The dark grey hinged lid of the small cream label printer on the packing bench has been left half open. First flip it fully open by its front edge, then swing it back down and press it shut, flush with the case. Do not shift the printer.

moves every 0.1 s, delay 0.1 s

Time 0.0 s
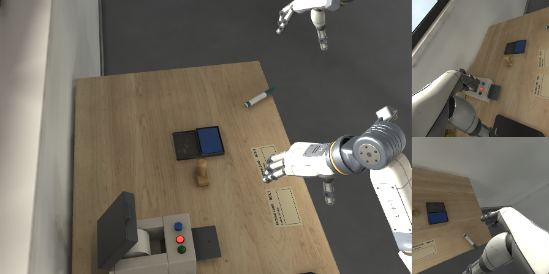C547 R559677496501600500418501558096t515488623i521606624m504606625r487607622l472604602e631648523 L547687392501600499582498442096t515512623i521394624m504394625r487393622l472396602e599686342

hold
Lt507496501i500497499m500499500
Lt537474501i501491496m500491499r500496499
Lt558443487i503475486m500478495r499487495l497496497
Lt551418467i505470479m500461483r497472485l494491493
Lt511411453i505470475m500464479r496469480l490484486
Lt486438464i503484485r496479484l491484485
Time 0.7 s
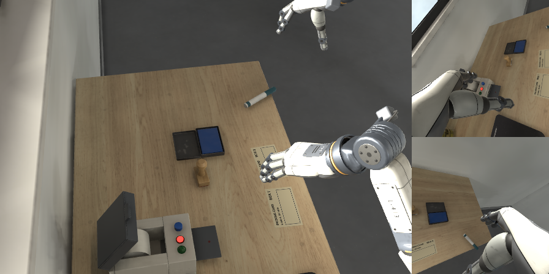C547 R559677496501600500418501558096t515488623i521606624m504606625r487607622l472604602e631648523 L547687392501600499582498442074t574461612i524373613m504370620r486379616l470394601e599686342

Lt479468482i501495495m501491491l494492492
Lt488491496i501498498m501499499r499498498
Lt494502506i501508507m500530520r500511509l499501500
Lt491511513i502519514m500586517r503558521l502525513
Lt484517516i502527518m501607475r507598494l511566504
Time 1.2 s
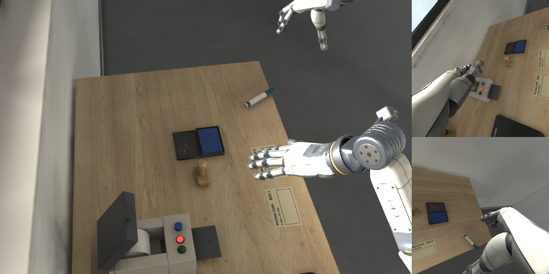C547 R559677496501600500418501558096t515488623i521606624m504606625r487607622l472604602e631648523 L547687392501600499582498442028t559400578i527361602m505354609r483360603l461383592e599686342

Lt477517511i501521513m501578444r507588452l516577471
Lt481512506r505546439l512551450
Li500506503
Lt498503501i500503501m500500493l503500486
Lt500502500m500499495r500499497l501499495
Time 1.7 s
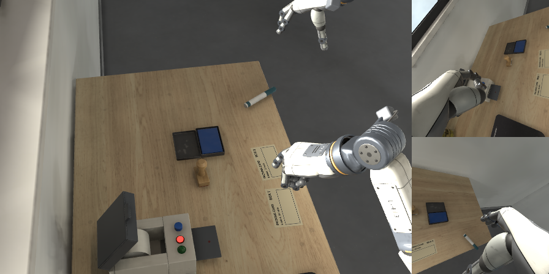C547 R559677496501600500418501558096t515488623i521606624m504606625r487607622l472604602e631648523 L547687392501600499582498442000t534419594i529388621m505461571r490463565l477464564e599686342

R500502500 L500502500m500499495l500500498
R500506500e500506500 L500506500m500499497l500500498e500506500
R500511500e500511500 L500511500l500500499e499511500
R500516500e500517500 L500516500e499516500
R500520500e500520500 L500520500e500520500
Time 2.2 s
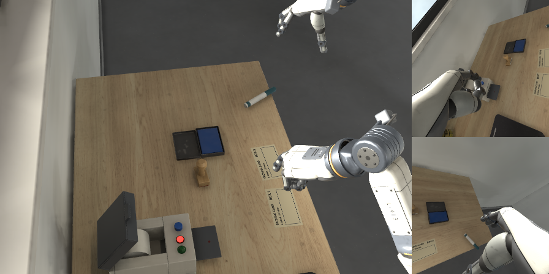C547 R559680496501600500418501558096t515488623i521606624m504606625r487607622l472604602e631651523 L547690392501600499582498442000t533422595i529390621m505460564r490462559l478463555e599689342

R500525500e500523501 L500525500e502524500
R500526500e500523501 L500526500e503524500
R500523500e500522501 L500523500e502522500
R500519500e500519500 L500519500e500520500
R500519500e500519500 L500519500e500519500
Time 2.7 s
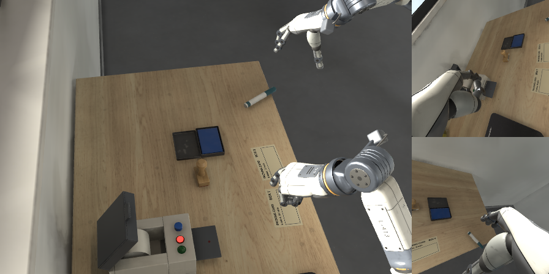C547 R559693496501600500418501558096t515488623i521606624m504606625r487607622l472604602e631663523 L547703392501600499582498442000t533422595i529390621m505460564r490462559l478463554e600701342

R500519500e500519500 L500519500e500519500
R500518500e500519500 L500518500e499518500
R500519500e500520500 L500519500e499520500
R500521500e500521500 L500521500e500521500
R500520500e500520500 L500520500e500520500
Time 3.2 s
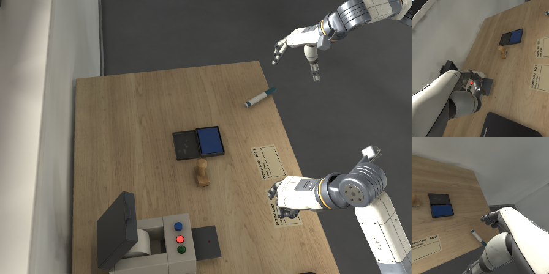C547 R559703496501600500418501558096t515488623i521606624m504606625r487607622l472604602e631673523 L547713392501600499582498442000t533422595i529390621m505460564r490462559l478463554e600712342

R500520500e500519500 L500520500e500520500
R500520500e500520500 L500520500e500520500
R500520500e500520500 L500520500e500520500
R500519500e500519500 L500519500e500519500
R500518500e500518500 L500518500e499518500
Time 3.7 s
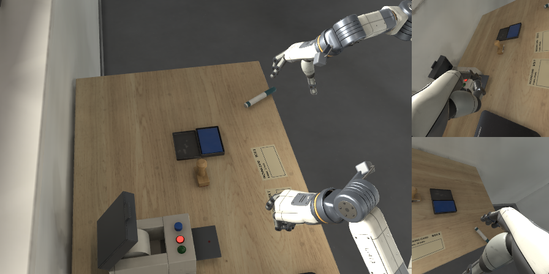C547 R559714496501600500418501558096t515488623i521606624m504606625r487607622l472604602e631684523 L547724392501600499582498442000t533422595i529390621m505460564r490462559l478463554e600723342

R500519500e500519500 L500519500e499519500
R500520500e500521500 L500520500e500520500
R500519500e500520500 L500519500e500520500
R500516500e500518499 L500516500e498517500
R500510500e500513499 L500510500e497512500
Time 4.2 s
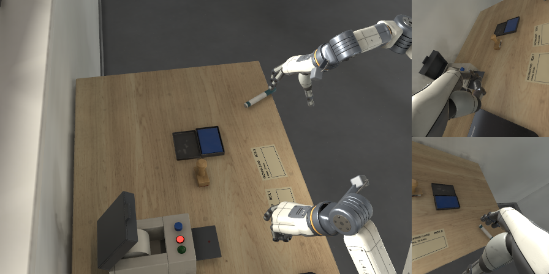C547 R559725496501600500418501558096t515488623i521606624m504606625r487607622l472604602e631695523 L547735392501600499582498442000t533422595i529390621m505460564r490462559l478463554e599733342

L500505500
L500501500
hold
hold
hold
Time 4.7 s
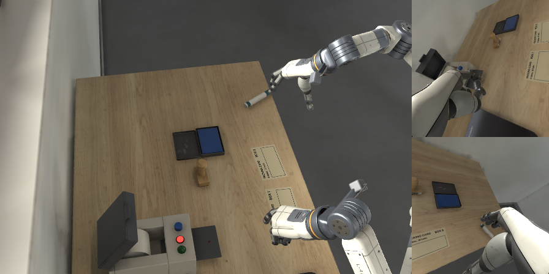C547 R559727496501600500418501558096t515488623i521606624m504606625r487607622l472604602e631698523 L547737392501600499582499442000t533422595i529390621m505460564r490462559l478463554e599736342

L495500500501498502500
L488498500502496503500
L483497500503494505500
L480497500504493506500
L478498501505492507500
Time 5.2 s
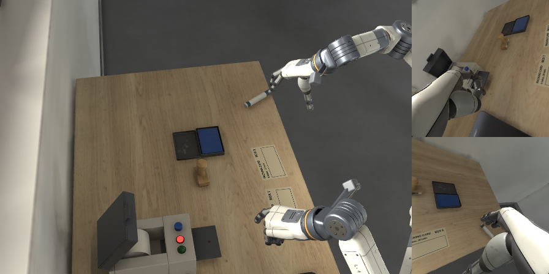C547 R559727496501600500418501558096t515488623i521606624m504606625r487607622l472604602e631698523 L543736392497600501585503447000t533422595i529390621m505460564r490462559l478463554e598736343

L476498502504491508500
L473498502504490509500
L471498502504490510500
L469499503504489511500
L467500503504489511500
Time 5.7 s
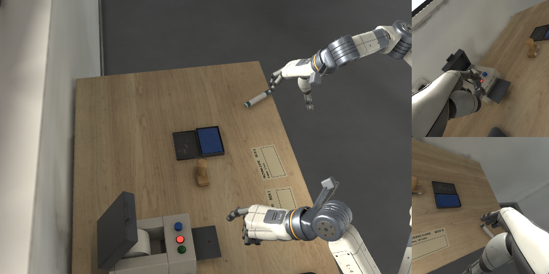C547 R559727496501600500418501558096t515488623i521606624m504606625r487607622l472604602e631698523 L526735393479598507591522465000t533422595i529390621m505460564r490462559l478463554e597736343

L466500503504489511500
L466501503503489512500
L466502504503489512500
L466502505502489512500e490485501
L466503505502489511500
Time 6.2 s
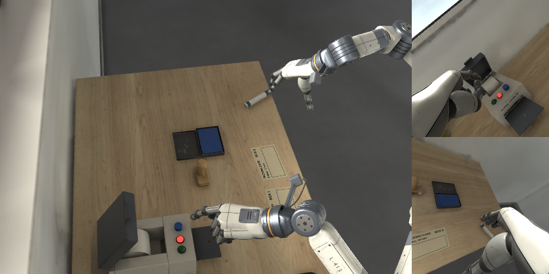C547 R559727496501600500418501558096t515488623i521606624m504606625r487607622l472604602e631698523 L507735394458591506589542485000t533422595i529390621m505460564r490462559l478463554e594733344

L466504504501489511500
L468504504501490511500
L469504504501490510500
L472505504500491509500
L475504503500492508500e480463515
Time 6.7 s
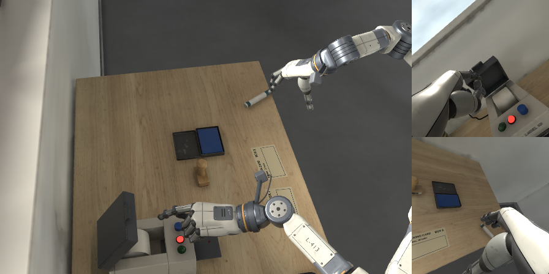C547 R559727496501600500418501558096t515488623i521606624m504606625r487607622l472604602e631698523 L489737396442581498581558502000t533422595i529390621m505460564r490462559l478463554e585720346

L479504502500494507500
L483503502500495505500
L491502501500497503500
hold
L500500500
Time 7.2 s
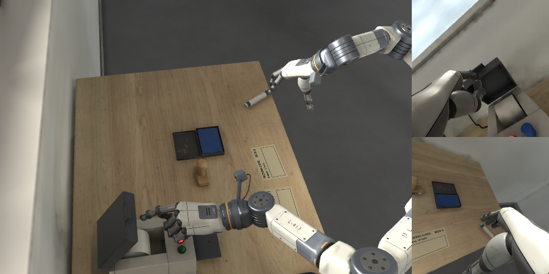C547 R559727496501600500418501558096t515488623i521606624m504606625r487607622l472604602e631698523 L480739396435575492575566509000t533422595i529390621m505460564r490462559l478463554e577706354

hold
L499499500
L495497499
L490495499
L488494499
L489494499
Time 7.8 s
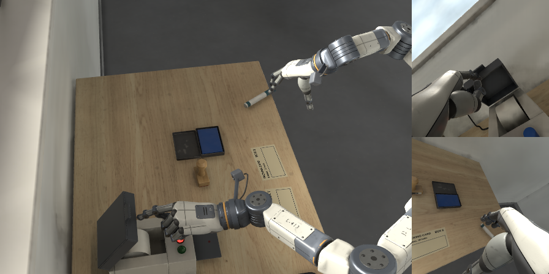C547 R559727496501600500418501558096t515488623i521606624m504606625r487607622l472604602e631698523 L478737396435575492575566509000t533422595i529390621m505460564r490462559l478463554e576704355

L491494498
L491494498
L491495498
L490495499
L489495498
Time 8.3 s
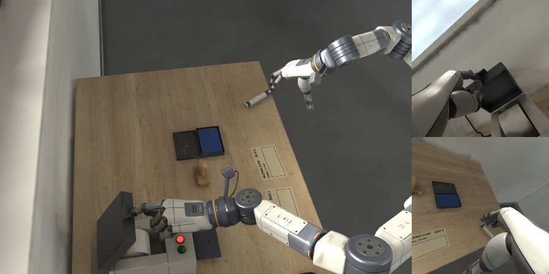C547 R559727496501600500418501558096t515488623i521606624m504606625r487607622l472604602e631698523 L473734395435576492575566509000t533422595i529391621m505460564r490462559l478463554e574701358

L487495498
L486495498
L485495498
L484496497
L483496497
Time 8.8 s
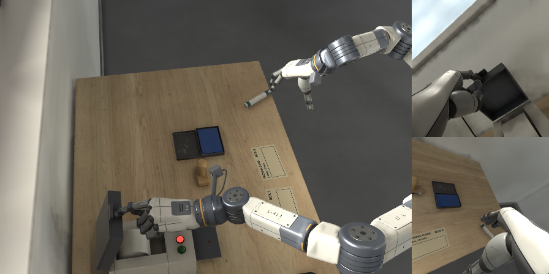C547 R559727496501600500418501558096t515488623i521606624m504606625r487607622l472604602e631698523 L466732394435576492575565509000t533422595i529391621m505460564r490462559l478463554e571698363

L483497497
L483498497
L484500497
L485501498
L485501497
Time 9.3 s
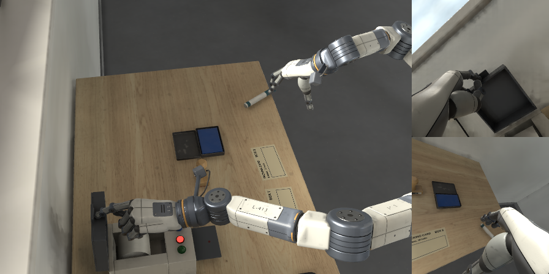C547 R559727496501600500418501558096t515488623i521606624m504606625r487607622l472604602e631698523 L457730392435576492575565509000t533422595i529391621m505460564r490462559l478463554e567697371

L486501498
L488502498
L490502499
L492501499
L494501499
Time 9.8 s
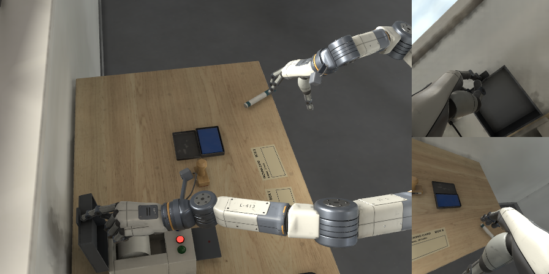C547 R559727496501600500418501558096t515488623i521606624m504606625r487607622l472604602e631698523 L449731391435576492575565509000t533422595i529391621m505460564r490462559l478463554e563699378

L496501499
hold
hold
hold
L498502500
L495504500e497502510
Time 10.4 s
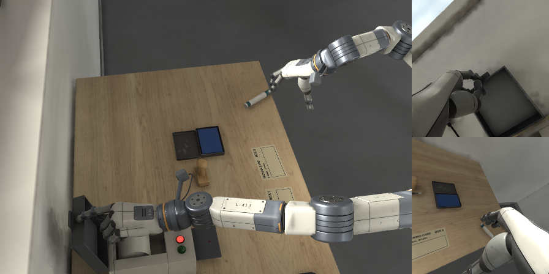C547 R559727496501600500418501558096t515488623i521606624m504606625r487607622l472604602e631698523 L448732391435575492575566509000t533422595i529391621m505460564r490462559l478463554e562700381

L494504500e496500515
L495502499e497497516
L497502499e497496518
L498501500e498496518
L498501499
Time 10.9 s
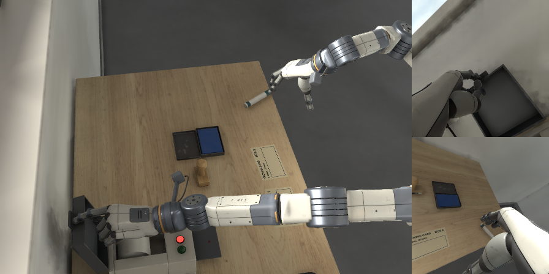C547 R559727496501600500418501558096t515488623i521606624m504606625r487607622l472604602e631698523 L445733391435575492575566509000t533422595i529391621m505460564r490462559l478463554e560699388

L498501499i501499500
Li501497499
Li501496499
R499501500 Li501495498
L501504500
L503505500i501494498
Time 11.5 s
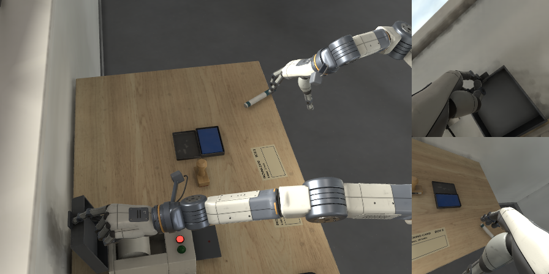C547 R559727496501600500418501558096t515488623i521606624m504606625r487607622l472604602e631699523 L445733391434575492574566509000t533422595i528393622m505460564r490462559l478463554e560699391

L503505500
L503503499i501497499
L504501500
L506499501500500499500i500502500
L508497502500500498500i499503501
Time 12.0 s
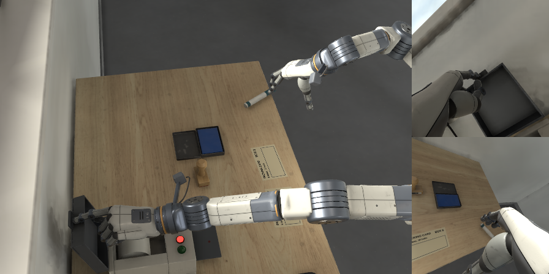C547 R559727496501600500418501558096t515488623i521606624m504606625r487607622l472604602e631699523 L446734391435575492575566509000t533422595i530387620m505460564r490462559l478463554e561698388

L510496501
L512496501500500498500i499503501e506483495
L514497502500500498500i500503501
L515497503500500498500
L516498503500500498500
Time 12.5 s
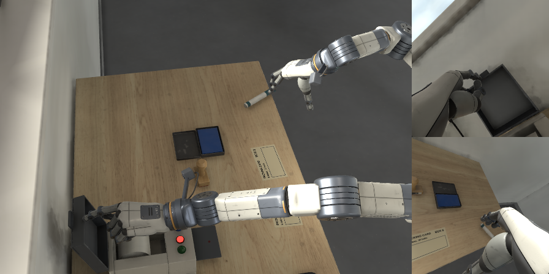C547 R559727496501600500418501558096t515488623i521606624m504606625r487607622l472604602e631698523 L452732392437577492577564509000t533422595i529390621m505460564r490462559l478463554e564690385

L517498503500500497500i500499500
L517498503500500497500i500499500
L516499503500500498500
L516501502501500498500
L516502502501500497500
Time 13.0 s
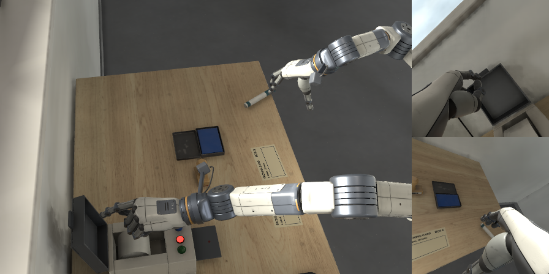C547 R559727496501600500418501558096t515488623i521606624m504606625r487607622l472604602e631698523 L461731394440579492579561509000t533422595i529390621m505460564r490462559l478463554e569682381

L515502502500500497500
L514502502500500498500e507495491
L514503503500500498500
L512503502
L509502502500500499500
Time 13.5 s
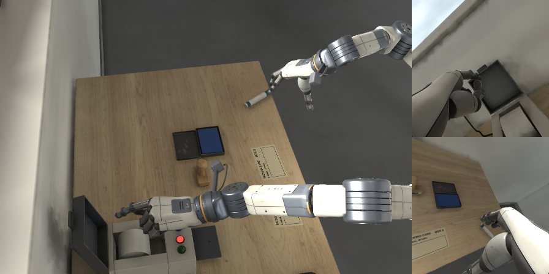C547 R559727496501600500418501558096t515488623i521606624m504606625r487607622l472604602e631698523 L469733395443582493581557510000t533422595i529390621m505460564r490462559l478463554e573679376

L505503501
L503502500500500499500
hold
hold
hold
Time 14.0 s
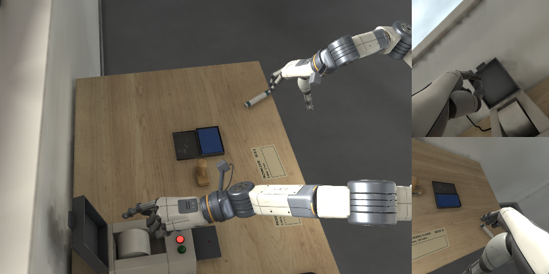C547 R559727496501600500418501558096t515488623i521606624m504606625r487607622l472604602e631698523 L472733395444583493582556510000t533422595i529390621m505460564r490462559l478463554e574678375

Lt500502503i492506503m500502505
Lt500518517m501500508
Lt501526521i494506503m501499508
Lt501525518i498504502m500499509
Lt501529514i500501500m499498509
Lt499536512i500498499m499497509
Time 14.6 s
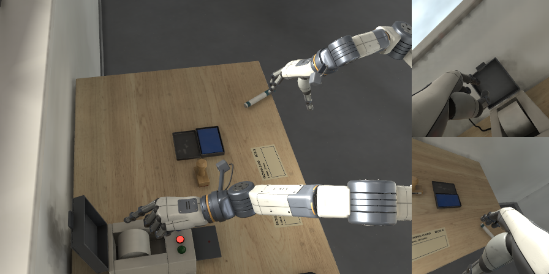C547 R559727496501600500418501558096t515488623i521606624m504606625r487607622l472604602e631698523 L472733395444583493582556510001t534444614i521396625m506460573r490462559l478463554e574678375

Lt499537508m500497509
Lt498538503m500496509
Lt498533498m500495509
Lt498524497m500494509
Lt498516497m500494508
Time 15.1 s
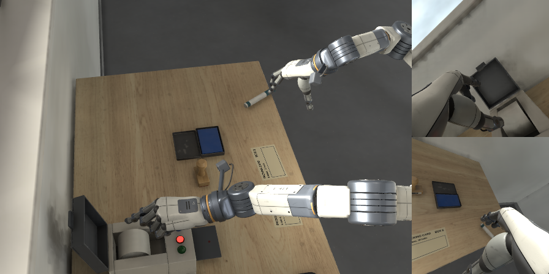C547 R559727496501600500418501558096t515488623i521606624m504606625r487607622l472604602e631698523 L472733395444583493582556510050t533492626i521399626m505456587r490462559l478463554e574678375

Lt499509498m500493508
Lm500492508
R500502500 L500499500m500492508
R500506500e500505500 Lm500491507e502503499
R500510500e500510500 Lm499490507e504505501
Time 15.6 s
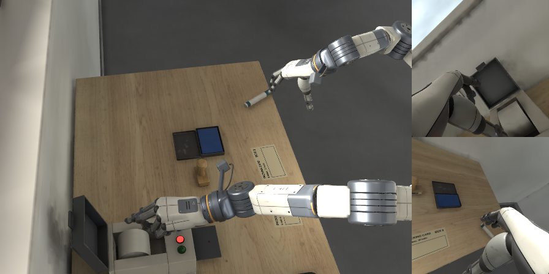C547 R559728496501600500418501558096t515488623i521606624m504606625r487607622l472604602e631699523 L472733395444583493582556510077t531514622i521399626m505444601r490462559l478463554e574678375

R500513500e500514500 Lm500490506e505506503
R500515500e500516500 Lm500489506e506506504
R500518500e500518500 Lm500489505e506508505
R500519500e500519500 Lm500488504e507508506
R500519500e500519500 Lm499488504e507508507
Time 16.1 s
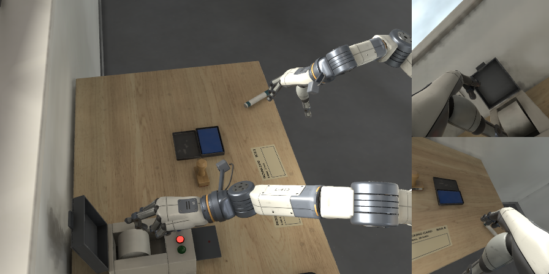C547 R559735496501600500418501558096t515488623i521606624m504606625r487607622l472604602e631706523 L472733395444583493582556510086t531514622i521399626m505428612r490462559l478463554e577681376

R500518500e500519500 Lm500490503e507508508
R500517500e500518500 L500500500m500493503e506508508
R500515500e500515500 Lm500495503e505507507
R500512500e500511500 L500500500m500496503e504506506
R500509500 Lm500496503
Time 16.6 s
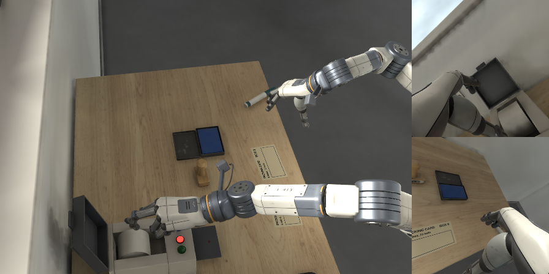C547 R559745496501600500418501558096t515488623i521606624m504606625r487607622l472604602e631716523 L472733395444583493582556510093t530514622i521398626m505413617r490462559l478463554e580686380

Lm500496502
R500502500 Lm500495502
Lm500495502
Lm500496502
R500500500 Lm500496502
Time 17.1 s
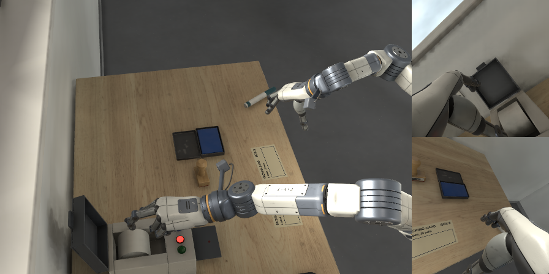C547 R559747496501600500418501558096t515488623i521606624m504606625r487607622l472604602e631718523 L472733395444583493582556510096t531514622i521398626m505406621r490462559l478463554e581686381

Li500497499m500499503
Li501493498m500493501
Lm500489499
Li501492497m500488499
Li501490496m500492500
Li501490495m500494500
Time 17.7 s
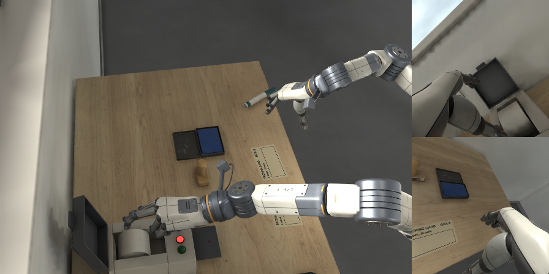C547 R559747496501600500418501558096t515488623i521606624m504606625r487607622l472604602e631718523 L472733395444583493582556510096t531514622i522392623m504395623r490462559l478463554e581686381

Li501492496m500495500
Li500494497m500495500
Lm500495500
Li500498499
hold
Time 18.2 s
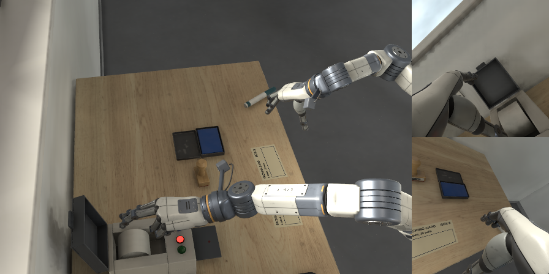C547 R559747496501600500418501558096t515488623i521606624m504606625r487607622l472604602e631718523 L472733395444583493582556510096t531514622i523380618m504383623r490462559l478463554e581686381

hold
L495498498500500501500e498506497
L489496495500499502500e494511494
L483496492500499503500e490515493
L479494490499499505500e487517493
L476497490499499505500e484522494
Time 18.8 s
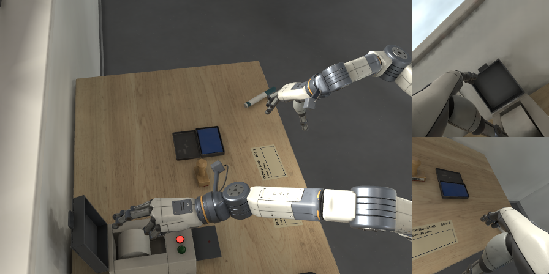C547 R559747496501600500418501558096t515488623i521606624m504606625r487607622l472604602e631718523 L468732393442581492581558510096t531514622i523380618m504382623r490462559l478463554e578690379

L473498489499498506500
L470501489499498506500
L469504490500498506500
L469506492500498506500
L471508494499499505500
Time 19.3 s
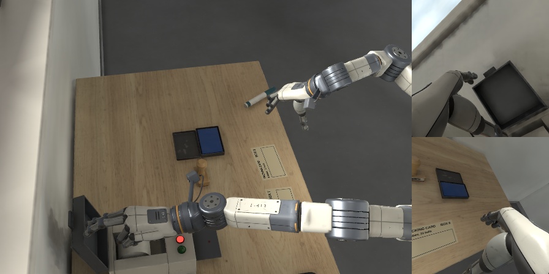C547 R559747496501600500418501558096t515488623i521606624m504606625r487607622l472604602e631718523 L453732387435575489574566512096t531514622i523380618m504382623r490462559l478463554e568702382

L478508497
L487507500
L493507500500500501500
L496508500
L498507500
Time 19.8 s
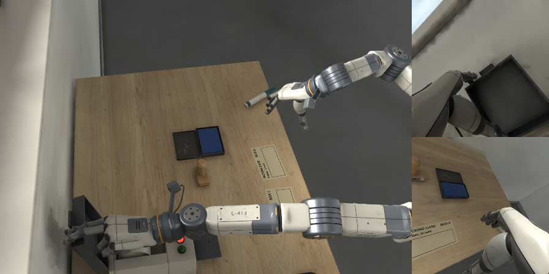C547 R559747496501600500418501558096t515488623i521606624m504606625r487607622l472604602e631718523 L443736385432572487571569512096t531514622i523380618m504382623r490462559l478463554e561715390

L500505501
L501505500
L501505500i500500499
Li501500500m499501501
L501504500i501500500m499502501
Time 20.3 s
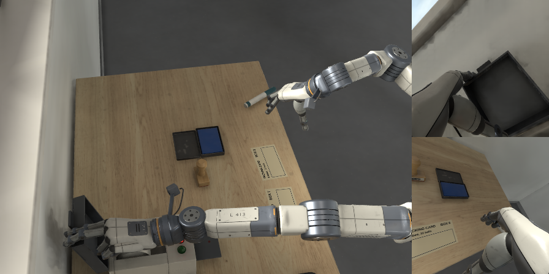C547 R559747496501600500418501558096t515488623i521606624m504606625r487607622l472604602e631718523 L443738385431572487571570512096t531514622i523377616m504381623r490462559l478463554e561716390

Li501499499m499504502
Lm499505502
Lm500506502
L502503500500500498500m500507501
L504502500500500497500i500499499
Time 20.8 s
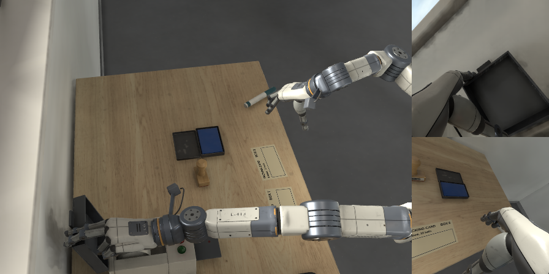C547 R559747496501600500418501558096t515488623i521606624m504606625r487607622l472604602e631718523 L443738385431571487570570512096t531514622i523377615m504381623r490462559l478463554e561716390

L505500501500500496500i500498499m500507501
L507498501501500495500i500497498m501506502
L509496501501500495500
L511494501501500494500i500502501m501504503e507485491
L513492502501500493500i500503502m500500502
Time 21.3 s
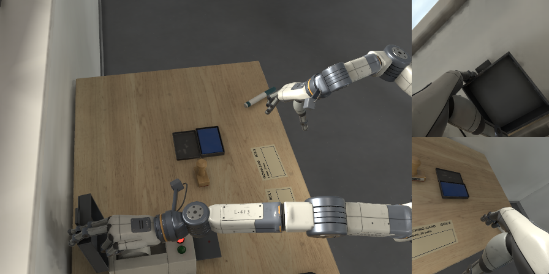C547 R559747496501600500418501558096t515488623i521606624m504606625r487607622l472604602e631718523 L447736386436576488575565513096t531514622i523376615m504385624r490462559l478463554e563710388

L515491503501500492500i500503502m499497500
L516491503501500491500i499500500m499495498
L517491503502500491500i500501500m499497498
L517493503502500491500m500499499
L517494502501500492500
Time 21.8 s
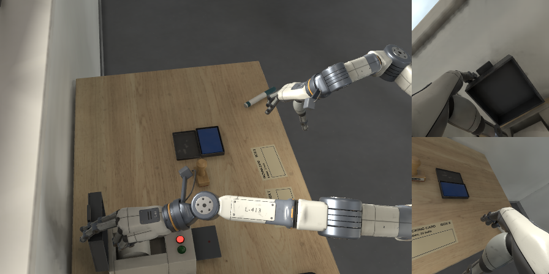C547 R559747496501600500418501558096t515488623i521606624m504606625r487607622l472604602e631718523 L454732387446584490582555514096t531514622i523379617m504382624r490462559l478463554e568703383

L515497502501500493500i501495497
L513498502501500494500
L508499501500500496500i500494496
hold
Li500501500
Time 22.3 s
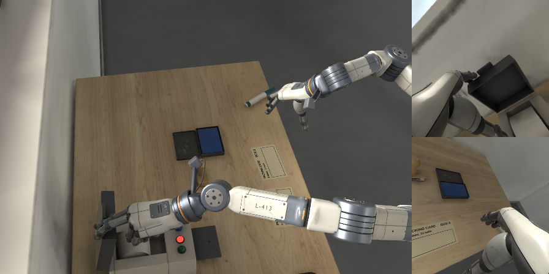C547 R559747496501600500418501558096t515488623i521606624m504606625r487607622l472604602e631718523 L462730388457590492589544515096t531514622i523378617m504381623r490462559l478463554e571699379

hold
L501500500
L504500501501500498500i500494497
L507500501501500497500
L509500501500500496500i500494496
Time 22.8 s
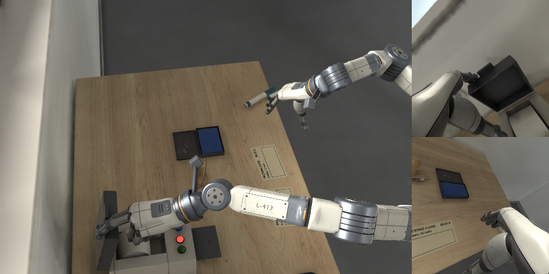C547 R559747496501600500418501558096t515488623i521606624m504606625r487607622l472604602e631718523 L463730388458590492589543515096t531514622i523381618m504381623r490462559l478463554e572698379

L511500501500500495500i500499499
L514500503501500494500i500502501
L516501504502500494500
L517502506501500493500i500498499
L518502507501500493500i500498499
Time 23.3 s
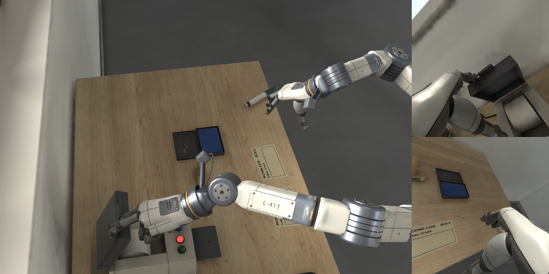C547 R559747496501600500418501558096t515488623i521606624m504606625r487607622l472604602e631718523 L470730390467594494593534516096t531514622i522382618m504381623r490462559l478463554e575696376

L518503509501500493500
L517504509501500493500
L515506511501500493500
L515506511501500493500
L514508511501500492500
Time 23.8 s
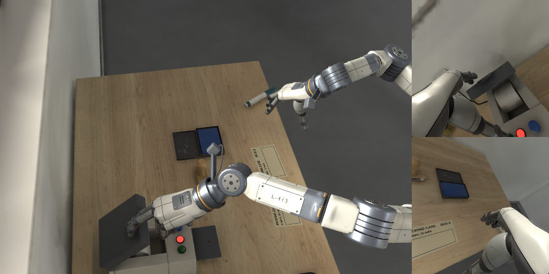C547 R559747496501600500418501558096t515488623i521606624m504606625r487607622l472604602e631718523 L480732395479598496596522517096t531514622i523380617m504381623r490462559l478463554e577693375

L513508511501500493500
L512510510501500493500
L511511509501500494500
L510513509501500495500
L508513508501500495500
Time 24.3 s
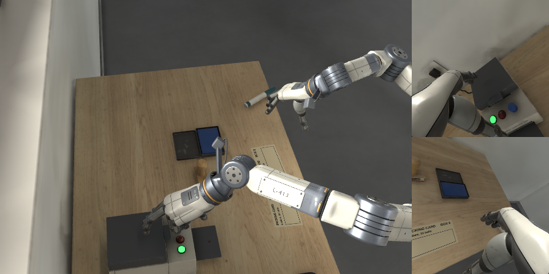C547 R559747496501600500418501558096t515488623i521606624m504606625r487607622l472604602e631718523 L487737400491600498598509517096t531514622i523380617m504381623r490462559l478463554e578693376

L507512506501500496500
L505511504501501497500
L504509503
L503509503500500499500
L503507501
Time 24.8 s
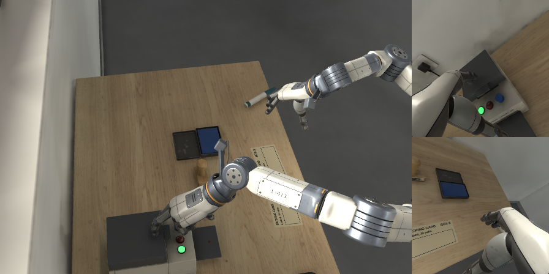C547 R559747496501600500418501558096t515488623i521606624m504606625r487607622l472604602e631718523 L491744404497600499599503517096t531514622i523380617m504381623r490462559l478463554e577693375

L502506500
L501505500
L501505500
L500504500
L500503500m500501500
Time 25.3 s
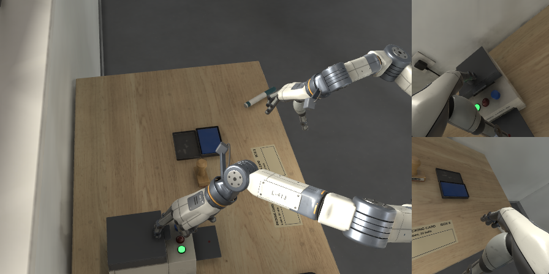C547 R559747496501600500418501558096t515488623i521606624m504606625r487607622l472604602e631718523 L492747404498600499599503517096t531514622i523380617m504381623r490462559l478463554e577694375

L500504500
Lm500502501
Lm500503501
Lm500504502
Lm501505502
hold
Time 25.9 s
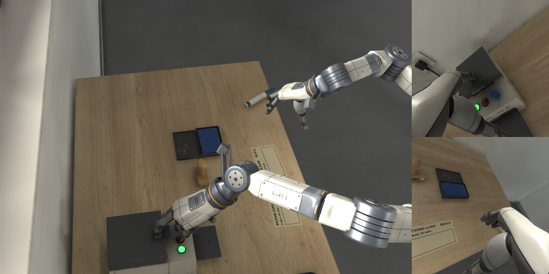C547 R559747496501600500418501558096t515488623i521606624m504606625r487607622l472604602e631718523 L491747404496600499598504517096t531514622i523380617m504381623r490462559l478463554e577693375

Lm501505503
L501501500
L501498500m501505502
L501493500e501497504
L501487500m500504500
L503482501m499498498
L504481501m499496498
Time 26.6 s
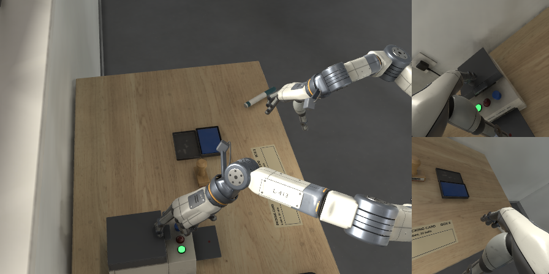C547 R559747496501600500418501558096t515488623i521606624m504606625r487607622l472604602e631718523 L492745404498600499599503517096t531514622i523380617m505386625r490462559l478463554e578692376

L503488501m499496499
Lm500497500
hold
hold
Le497506496
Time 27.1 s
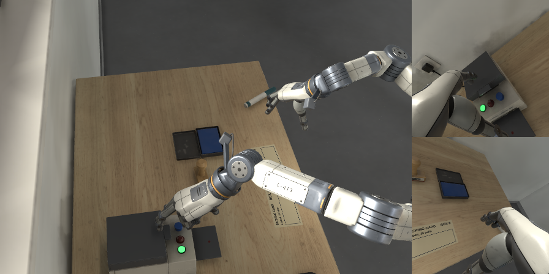C547 R559747496501600500418501558096t515488623i521606624m504606625r487607622l472604602e631718523 L493739404498600499599502517096t531514622i523380617m504381624r490462559l478463554e579691376

Le495510493
L499500500e494512492
Le494512492
Lt501487503i503505502m500513502e494512492
L504495500t503426490i506510504m501564486e498510491
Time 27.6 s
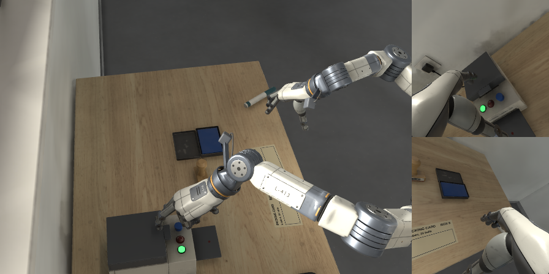C547 R559747496501600500418501558096t515488623i521606624m504606625r487607622l472604602e631718523 L493739405498600499599502517096t531514622i523380618m504382624r490462559l478463554e577696373

L509488500500501502500t502411473m501577447
L516483501500502504500t502430469m501556439
L521481502499503504500t500471477
L527483502499503504500t500492491
L531485502499502505500t500497496m500500496e512508478
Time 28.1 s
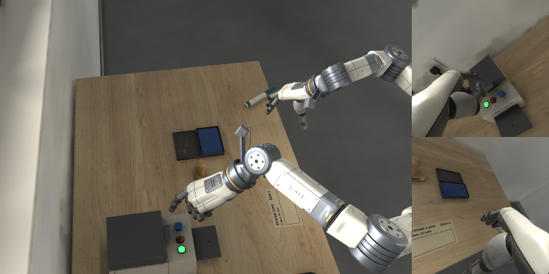C547 R559747496501600500418501558096t515488623i521606624m504606625r487607622l472604602e631718523 L499732405493600499599507514000t533425598i528390621m505460568r490462559l478463554e580697366

L536488502499502505500t499498498e507518476
L537491503500502504500
L537493504500502503500e506515483
L535496503499502503500
L530498502499502502500
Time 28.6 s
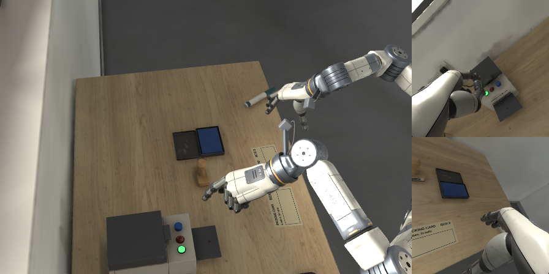C547 R559747496501600500418501558096t515488623i521606624m504606625r487607622l472604602e631718523 L517726407484599498598517510000t532422594i529390621m505460564r490462559l478463554e585704355

L523499502500501501500
L513500502500501500500
hold
hold
hold
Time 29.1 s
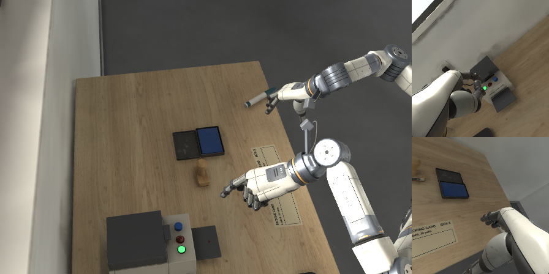C547 R559747496501600500418501558096t515488623i521606624m504606625r487607622l472604602e631718523 L527725408480598498598520508000t532422594i529390621m505460564r490462559l478463554e587708351

Lt500503504i500501500m500500502
Lt499521520i497502501m500501517r500502506l500501502
Lt493549531i495503502m499484546r500501531l502504518
Lt488574526i494503503m499456557r497466560l499489545
Lt487563512i495504502m499436542r497433554l493452551
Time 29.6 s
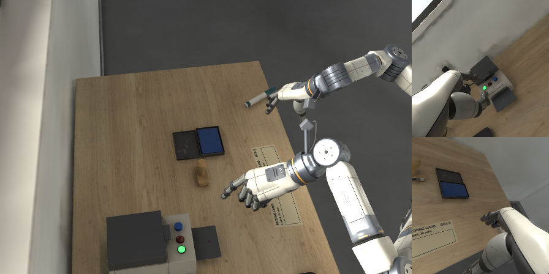C547 R559747496501600500418501558096t515488623i521606624m504606625r487607622l472604602e631718523 L527725408481598498598519508013t529452620i525392623m505457597r490466579l480467565e587707352

Lt488545498i497502501m499448516r498433529l492431529
Lt493522495l495444503
Lm500490499r500486498l499475493
Lr500495499l501492496
hold
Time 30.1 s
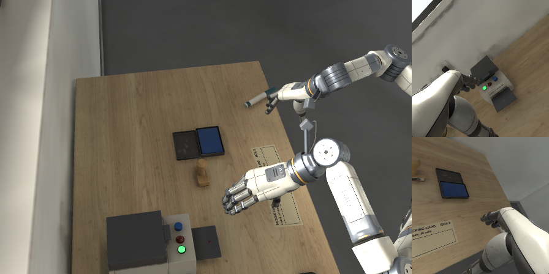C547 R559747496501600500418501558096t515488623i521606624m504606625r487607622l472604602e631718523 L527725408481598498598519508096t515510623i521394624m504396625r488396622l471399604e587707352

Ll500498499
hold
hold
hold
hold
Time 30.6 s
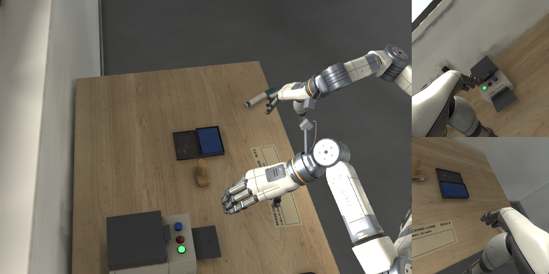C547 R559747496501600500418501558096t515488623i521606624m504606625r487607622l472604602e631718523 L527725408481598498598519508096t515512623i521394624m504394625r488394622l472396602e587707352

hold
hold
hold
hold
hold
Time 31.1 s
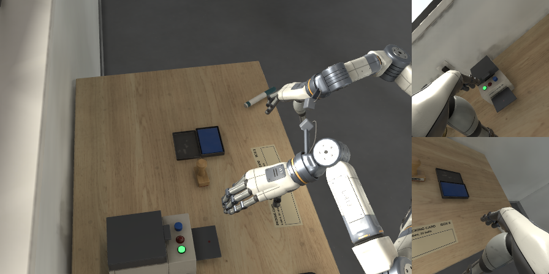C547 R559747496501600500418501558096t515488623i521606624m504606625r487607622l472604602e631718523 L527725408481598498598519508096t515512623i521394624m504394625r488394622l472396602e587707352

done
